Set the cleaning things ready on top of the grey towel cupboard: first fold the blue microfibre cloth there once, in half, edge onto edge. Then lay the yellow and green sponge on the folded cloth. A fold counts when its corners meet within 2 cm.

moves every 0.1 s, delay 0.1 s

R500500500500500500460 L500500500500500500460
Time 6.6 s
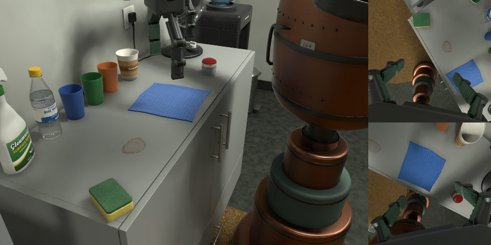C532 R498579524500600500463500593138e518531607 L491569423500600500463500593138e561516369

R495502495500502500460 L503503508500502500460
R485506488500506500460 L506509520500506500460
R474512479500511500460 L509516534500511500460
R464516473500514500460 L511522544500514500460
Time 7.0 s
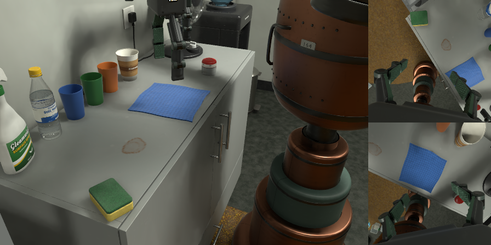C532 R495580522500600500467500594120e516532605 L492570427500600500467500594121e561516370

R460520470500516500460 L512525551500516500460
R459520469500516501460 L513527552500517500460
R460522469500517501460 L513530551500517500460
R461524469500517502460 L513533550501517500460
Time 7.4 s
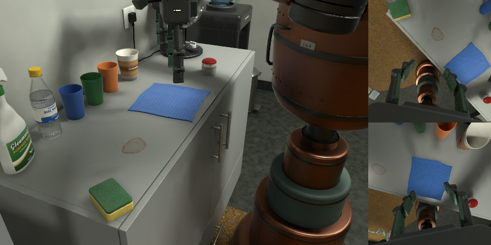C532 R481587511501600500486500599084e507538593 L496580445500600499486501599085e555521376

R462527469499517502460 L513536548501516500460
R463530471499517502466 L512538545501516500465
R465533473499517501500 L511542541500516500500
R467536475500517501500 L510545537500517500500e488523525
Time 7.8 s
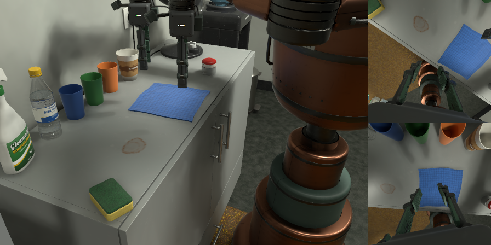C532 R467597500501600500507500600048e501544580 L500593462500600500507500600048e549529385

R471542478500517501500 L508551531501517500500e492527520
R476546481500517502500 L507554524501517501500e495529516
R483544487500513502500 L505550516501513501500
R491536493499508502500 L503540509501508501500
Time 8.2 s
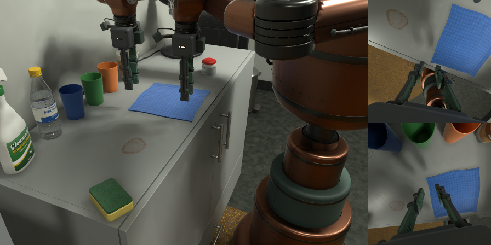C532 R457612492501600501528499596036e498551569 L503612473501600500528500596036e545538394

R496523497 L501525504
hold
R500503500
L501500499500500500500
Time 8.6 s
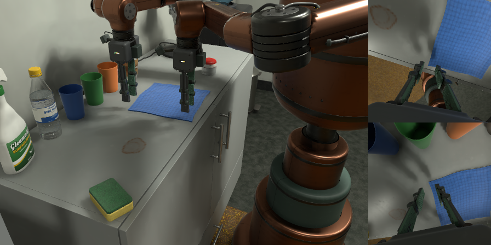C532 R456620491500600500532500595036e499556566 L504620475500600500532500595036e545545396

hold
hold
R501508500 L500508500
R502520501500501500500 L501521501500501500500
R502529501 L501529501
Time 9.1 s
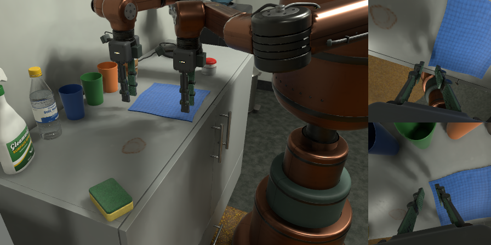C532 R455621491500600500532500595036e499556567 L504621475500600500532500595036e545545396

R501529501 L500528501
R500522500500500500500 L500522500
R501515500 L501515500
R501509500 L501509500
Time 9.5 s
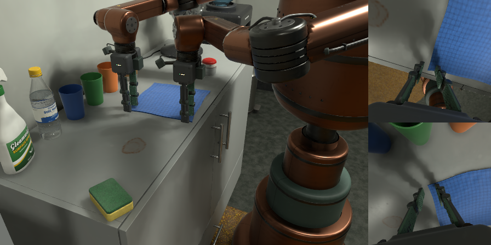C532 R456631492500600500533500594036e500560566 L504631475501600500533500594036e546551397

R501505502500500500491 L501505501499500500491
R502504503 L502505502499500500500
R502504505500500500483 L502504503499500500482
R502503505 L502504503
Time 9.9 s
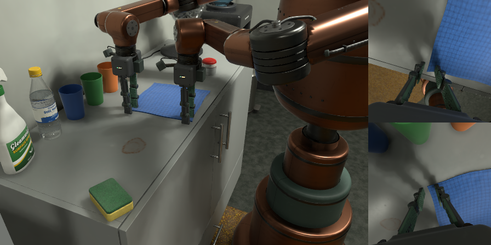C532 R456632492500600500533500594030e500561566 L504632476500600500533500594031e546552398

R502503506500500500488 L502504503499500500485
R502502506 L502503504
R503502506500500499493 L502503504499499500493
R502501505500500500495 L502502503
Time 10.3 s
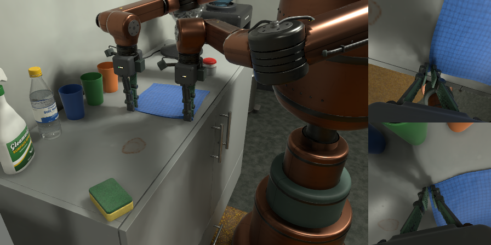C532 R457632494500600500533500594010e501561568 L505632478500600500533500594008e546552399

L502501502500500500495
R501495503500500500500 L502496503
R502487504 L502487504
R502477507 L503477506
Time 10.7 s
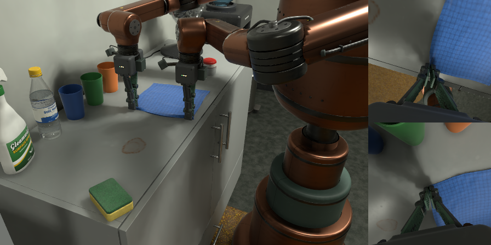C532 R457632495500600500533500594004e501561570 L505632479500600500533500594004e545552400

R503470510500500500490 L504470509e495481504
R504474509 L504475509
R503485506 L502485505
hold
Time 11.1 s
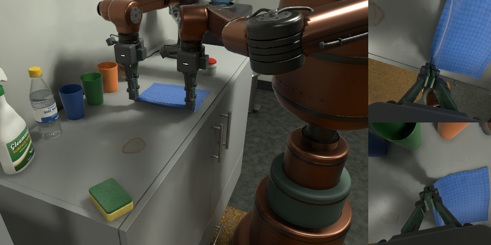C532 R458623498500600500533500594004e501556574 L506623481500600500533500594004e544547401

L500499500
R500499499
hold
hold
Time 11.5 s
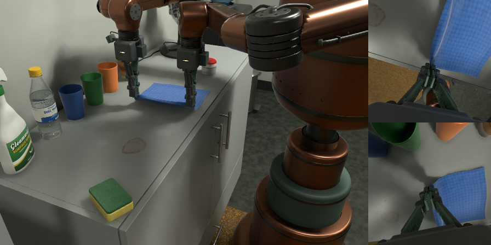C532 R458622498500600500533500595003e501556574 L506622482500600500533500594004e544546401

hold
R503488511498500501500 L504487510499500501500
R507476523495500502500e511492532 L508475522497499501500
R511469535493500502500 L512468535
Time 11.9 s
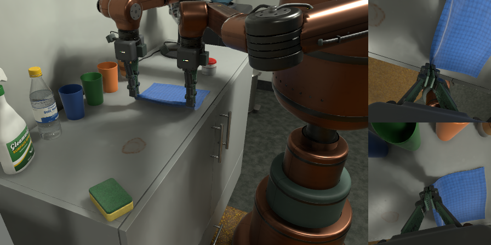C532 R459621499500600500533500595003e501555575 L506622482500600500533500594004e543546401

R514474541493500502500 L515474541496500501500
R515483543494500501500 L515483543496500501500
R515491544494500501500 L515492543496500501500
R515502544494500501500 L515502543497500501500
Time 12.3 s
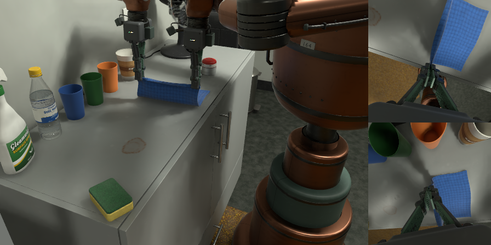C532 R463612513496600492532509594003e509550593 L511612496498600495533505594004e540540414

R515511544494500502500 L516511543497500501500
R514520542494501502500 L515520541497500502500
R513526539494501502500 L513526539497500502500
R511530535494500502500 L512530534497500502500
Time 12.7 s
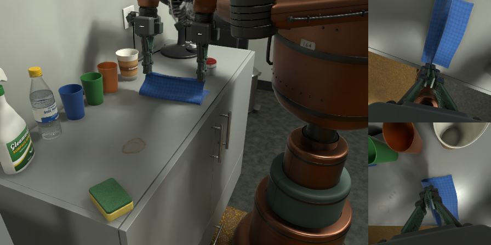C532 R468615528494599484532517593003e522546610 L516615512498600491532509594003e538541431

R510532529494500502500 L510532529
R508532524495500501500 L507530522498500501500
R506533524496500500513 L503527521498500501512
R496502506499500499500 L496499507499500499500
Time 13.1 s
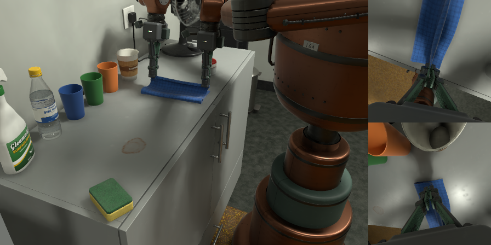C532 R472622536491597478531523592003e532544619 L520625520496599488532512594003e541547444

R496502508
hold
R501506506 L497501505
L496502506499500500500
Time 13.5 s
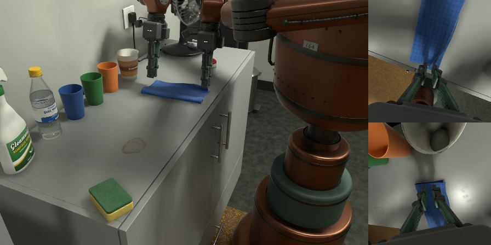C532 R470621537490597478531524592016e532544619 L520624521496599488532512594016e540546444

R498503506499500500500
R499504502
R501502500
R503501498
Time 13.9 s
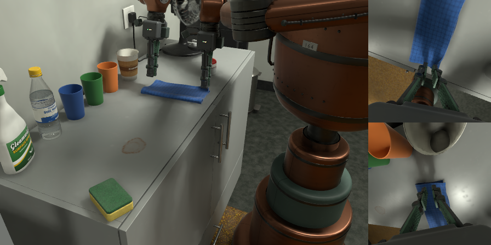C532 R470620537489597478531525592017e532543619 L520624521496599488532513594016e540546444

hold
hold
R501504504
hold
R500499503500500500520 L499501503500500500512
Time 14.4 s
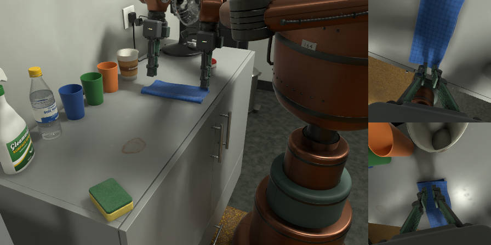C532 R471620535489597477531525592017e531543618 L520624522496599488532513594016e540546443

R502488504 L500503507501500499500
R505473505 L501504510502500499520
R509456506501500499500 L502506511503500499500
R514446504503500498500 L504507508505500499500
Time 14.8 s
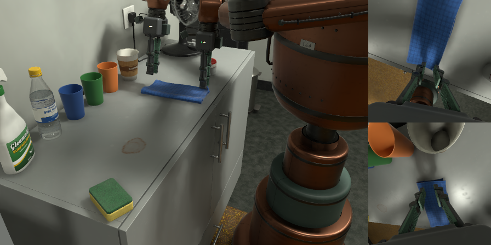C532 R471616537489597477531525592032e532541619 L519625524497599489532512594030e540547444

R515441504504500498500 L505508509506500498500
R513441505505500498500 L505508510506500498500
R512440505505500497500 L507506513506500498500
R510440504505500497500 L508505515505500499500
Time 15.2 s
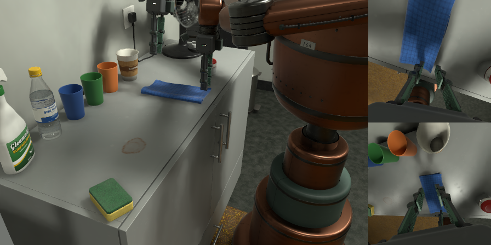C532 R475599538490598481531521593037e534529621 L521627527499600494532506595036e541550443

R502440499505499497500 L508504514
R491443493505500497500 L507505512
R476452485505500497500 L505505509
R464463478506500497500 L502505505
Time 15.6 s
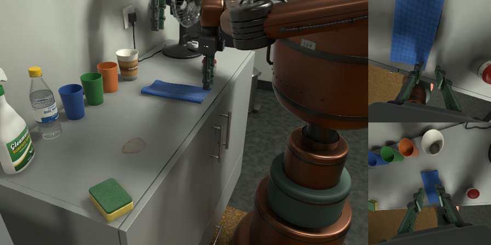C532 R477577539493599486531515594037e530524617 L523629532500600499532501595036e542552445

R455476472506499497500e450502449 Le501503502
R450486470506500497500e455491446 L500498500e500501500
R447493470506500498500e461485446 L501486500e498493497
R448495471505500499500e466482446 L501476500e497488497
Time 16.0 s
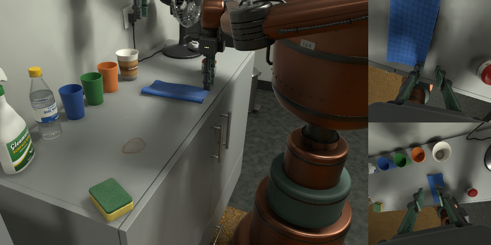C532 R462564530498600493532507595037e513526601 L524630533500600499532501595036e542553447

R457497475504500500500e474485454 L500479500e497487498
R468498481503500500500 L500489499
R483499490
R492499496
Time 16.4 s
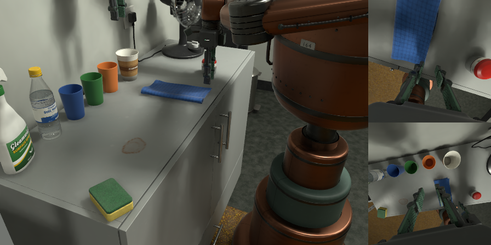C532 R446563521501600499532501595037e503521583 L524624533500600499532501595036e541549446

hold
hold
hold
L498487494
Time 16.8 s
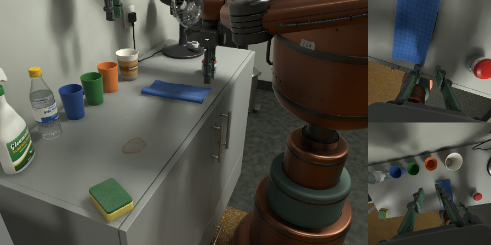C532 R444562520501600499532501595037e502520581 L524624534500600499532501595036e541549446

L495475486501501500540
L487472469501503501540
L481481453501505501540
L476491442501506502540
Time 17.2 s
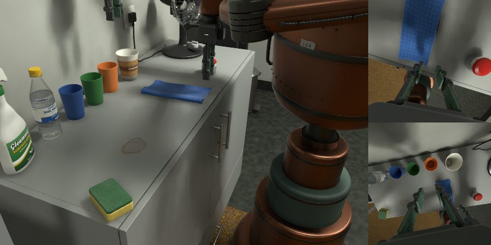C532 R444563521500600499532501595037e502520581 L523619531500600500533500594039e540546441

L475497439501507501540
L475500439500507501536
L475500439500507501500
L475500439500506502500
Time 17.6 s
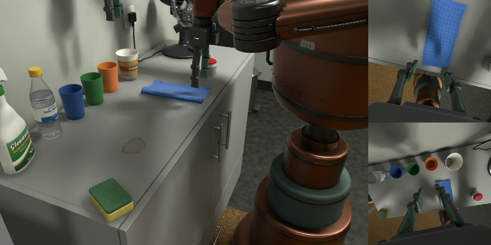C532 R444563520500600499532501595037e502520581 L513615508497600502541499591077e539545420

L475500439500506502500
L475500439501506502500
L475500440501506502500e514495455
L475500439501506502500e516494456
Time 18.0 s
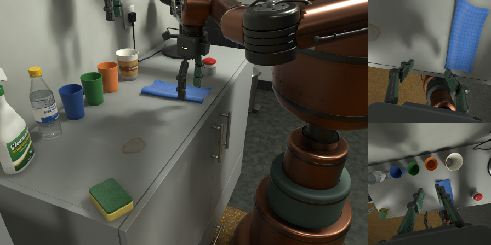C532 R444563520500600499532501595037e502520581 L504615486495600503548500588095e543544401

L475500440500507502500e516493461
L475500439501507501500
L475500440501506502500
L475500439501506502500
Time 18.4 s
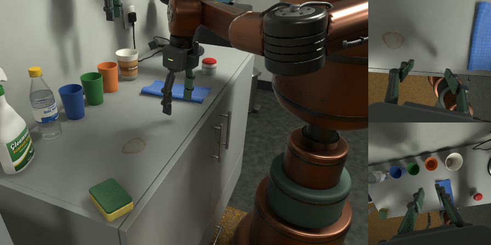C532 R444563520500600499532501595037e502520581 L496615467493600505555500584095e549542386

L475500440501506502500
L475499439501506502500
L475499439501506502500
L475500439501506502500
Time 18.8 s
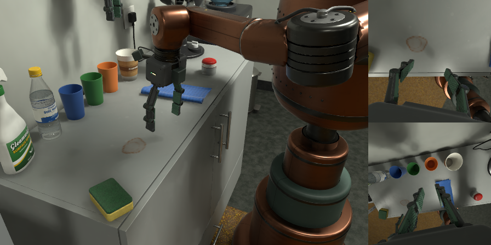C532 R444563520500600499532501595037e502520581 L486615442492599507562499578095e556542375

L475500439501506502500
L475500440501506502500e508497489
L475499440501507502500e506495492
L475500440501507502500
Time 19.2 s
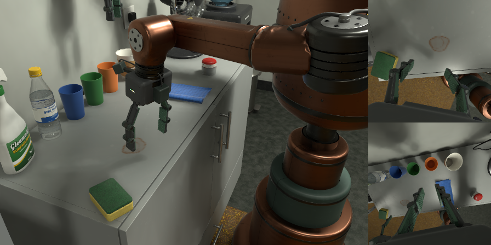C532 R444563520500600499532501595037e502520581 L478615422491599510567499574095e561542369

L475499439501506502500
L475500439501506502500
L475499441501505502500
L480500452500504501500
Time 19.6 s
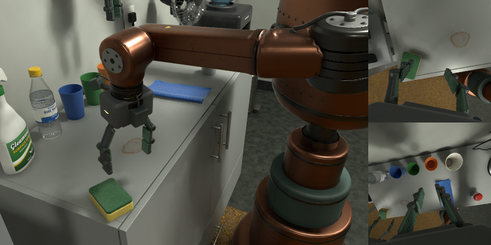C532 R444563520500600499532501595037e502520581 L467615398490599513574499567095e561541369

L485500465
L492499481499501501500
hold
hold
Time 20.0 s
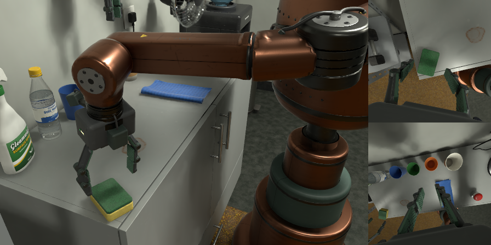C532 R444563520500600499532501595037e502520581 L461615383490598515577498564095e558542373

L500500500
hold
hold
L498514502
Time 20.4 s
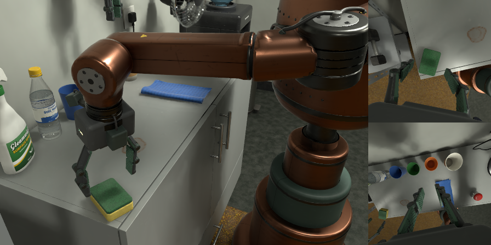C532 R444563520500600499532501595037e502520581 L461615383489598514577499564095e558542373

L496527504499500501496
L496537505
L496534504499500500483
L498526502
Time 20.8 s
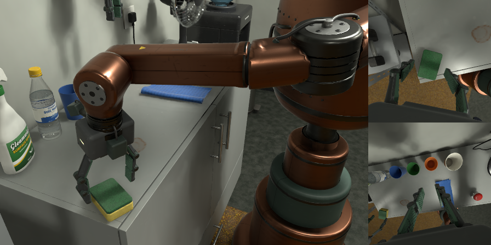C532 R444563520500600499532501595037e502520581 L460623384489598513577500564091e556546376

L499517501
R501500500 L500508501
hold
hold
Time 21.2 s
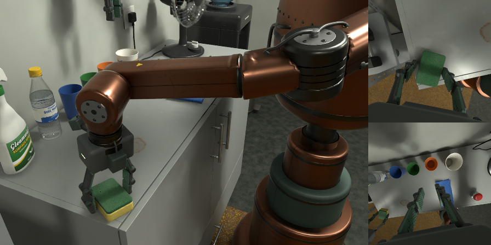C532 R444563520500600499532501595037e502520581 L459631384489599513577500564078e555550379

L500500500500500501476
hold
hold
L501499499
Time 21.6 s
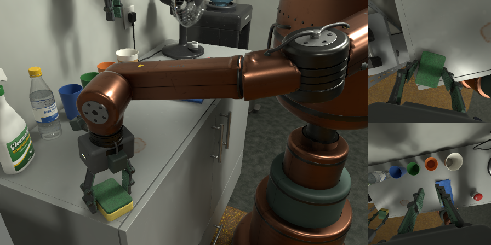C532 R444563520500600499532501595037e502520581 L459631385488598513577501564070e555550379

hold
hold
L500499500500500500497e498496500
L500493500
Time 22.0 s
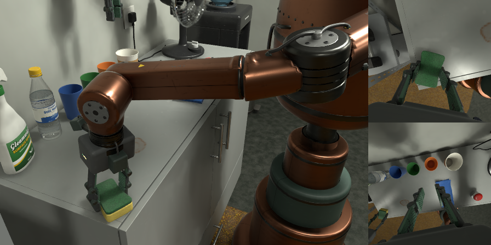C532 R444563520500600499532501595037e502520581 L459631384488598513577501564056e556550378

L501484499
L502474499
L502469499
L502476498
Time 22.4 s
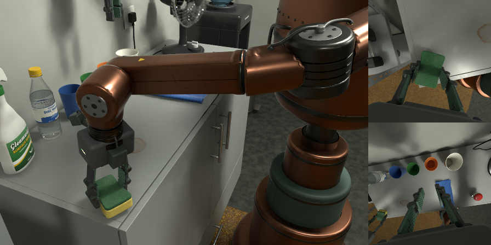C532 R444563520500600499532501595037e502520581 L459626384488598513577501564058e556547376

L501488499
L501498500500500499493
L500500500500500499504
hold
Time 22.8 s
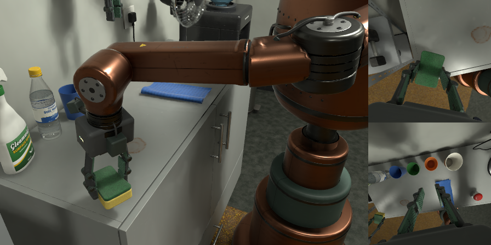C532 R444563520500600499532501595037e502520581 L460620384488598513577501564059e557544375

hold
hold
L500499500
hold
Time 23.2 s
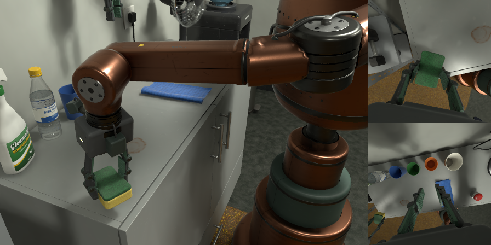C532 R444563520500600499532501595037e502520581 L460620384489599513577500564059e556544375

hold
hold
L504499514500499501500
L508499529500497501500
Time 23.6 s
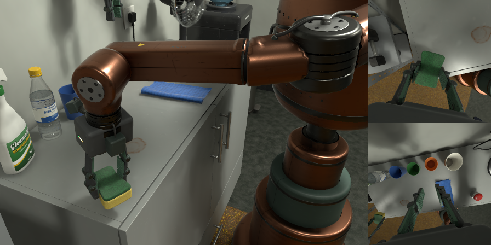C532 R444563520500600499532501595037e502520581 L460620384489599513577500564055e556544375

L512498546500495500500e507498490
L515498554501494500500e504497493
L516498560501493499500
L516498561501493500500
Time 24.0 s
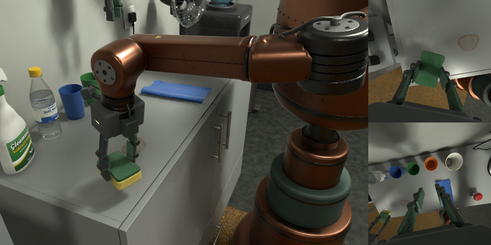C532 R444563520500600499532501595037e502520581 L463620398488599512573501568055e559543372

L516498561501493500500
L516498561501493500500
L515498561501493499500
L515497561501493499500e489501516
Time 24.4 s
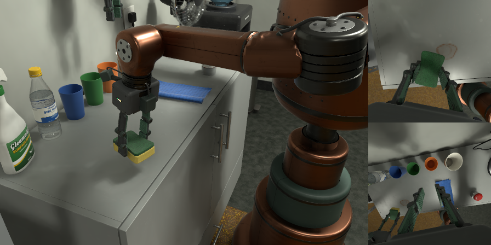C532 R444563520500600499532501595037e502520581 L469619422486598511566501575055e558544373

L515497561500493500500e487499519
L516497561500493500500e486499521
L516498561500493500500
L516498561501494500500
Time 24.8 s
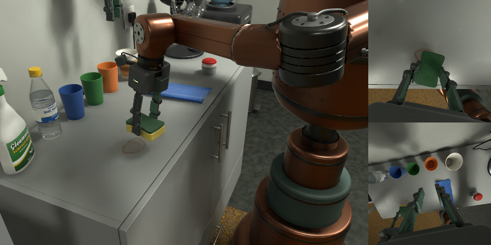C532 R444563520500600499532501595037e502520581 L475618445486598510558501581055e553544380

L515498561501494500500
L516497561501493500500
L516497561501493500500
L516498561500493500500
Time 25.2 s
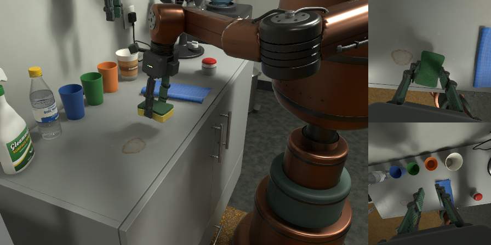C532 R444563520500600499532501595037e502520581 L480617467485598509551500586055e548546390

L516498560500493500500e485500542
L516498560500493500500e487500543
L516497560501493500500e488499545
L516498561501493500500
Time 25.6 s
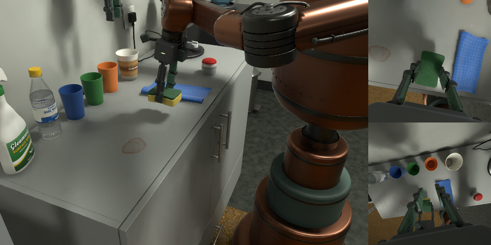C532 R444563520500600499532501595037e502520581 L486617489484599507543500590055e542546405

L515497561501493501500
L515500560500493501500
L515507558500494501500
L514516553500496500500
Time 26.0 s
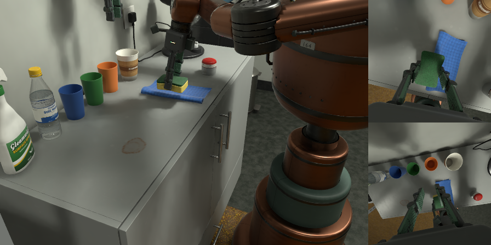C532 R444563520500600499532501595037e502520581 L490616508484598506536500593055e539547423

L510523537501498501500
L506525520
L502522506
L501515501501500500500
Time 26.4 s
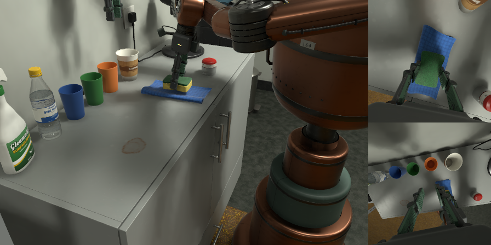C532 R444563521500600499532501595037e502520581 L494625524483598506532500595055e540551437

L501508500
hold
hold
hold
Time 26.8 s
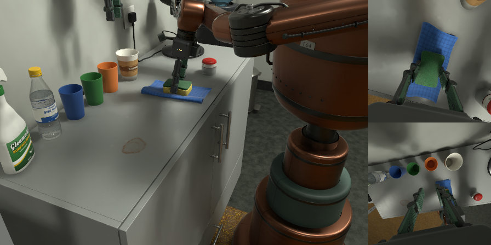C532 R444563521500600499532501595037e502520581 L494628524483598506532500595055e541553438

hold
hold
L500500500499500500521
hold
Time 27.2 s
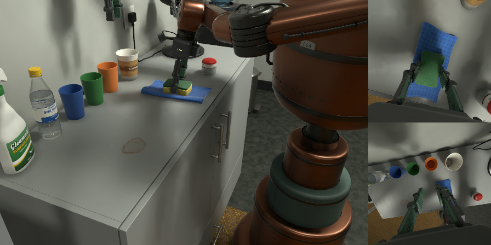C532 R444563520500600499532501595037e502520581 L494628524483598506532500595055e541553438

hold
hold
hold
hold
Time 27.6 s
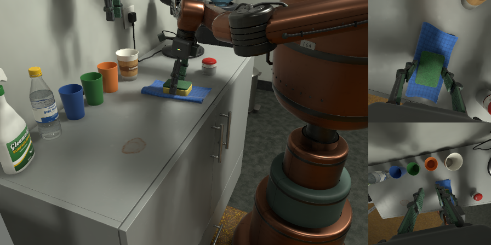C532 R444563520500600499532501595037e502520581 L494628524483598505532500595076e541553438

L501498499501500500512
L501495499
L501487499e497489497
L502477499e496484497
L506465498
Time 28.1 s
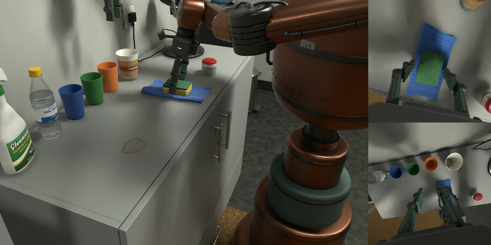C532 R444563520500600499532501595037e502520581 L494625524483598506532500595088e541552437

L510456495
L516451491
L521450486
L524456484
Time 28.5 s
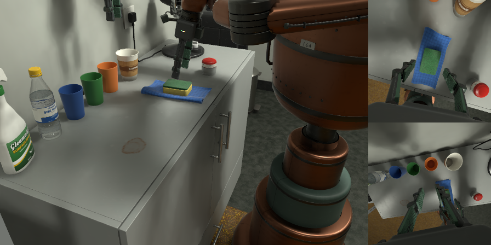C532 R444563520500600499532501595037e502520581 L498610522483598506532499595088e539545433

L522466485
L516479489
L509490494
hold
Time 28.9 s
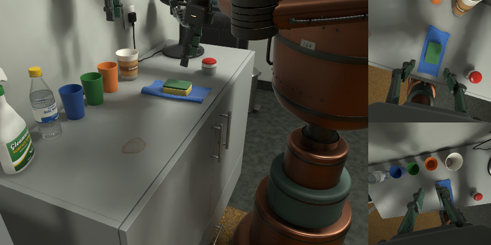C532 R444563520500600499532501595037e502520581 L505598517483598507532499595088e538539426

hold
hold
hold
hold
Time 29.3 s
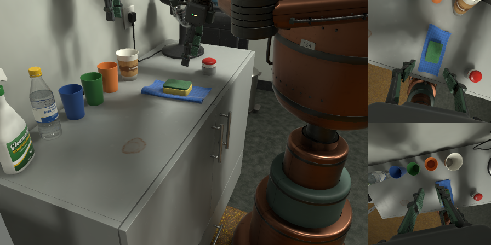C532 R444563520500600499532501595037e502520581 L506598517483598506532500595088e538539425

hold
hold
hold
hold
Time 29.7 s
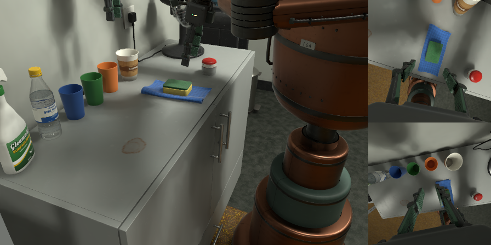C532 R444563520500600499532501595037e502520581 L506598517483598506532500595088e538539426

hold
hold
hold
hold
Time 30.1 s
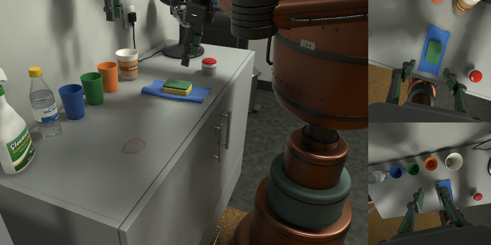C532 R444563520500600499532501595037e502520581 L506598517483598506532500595088e538539426

done
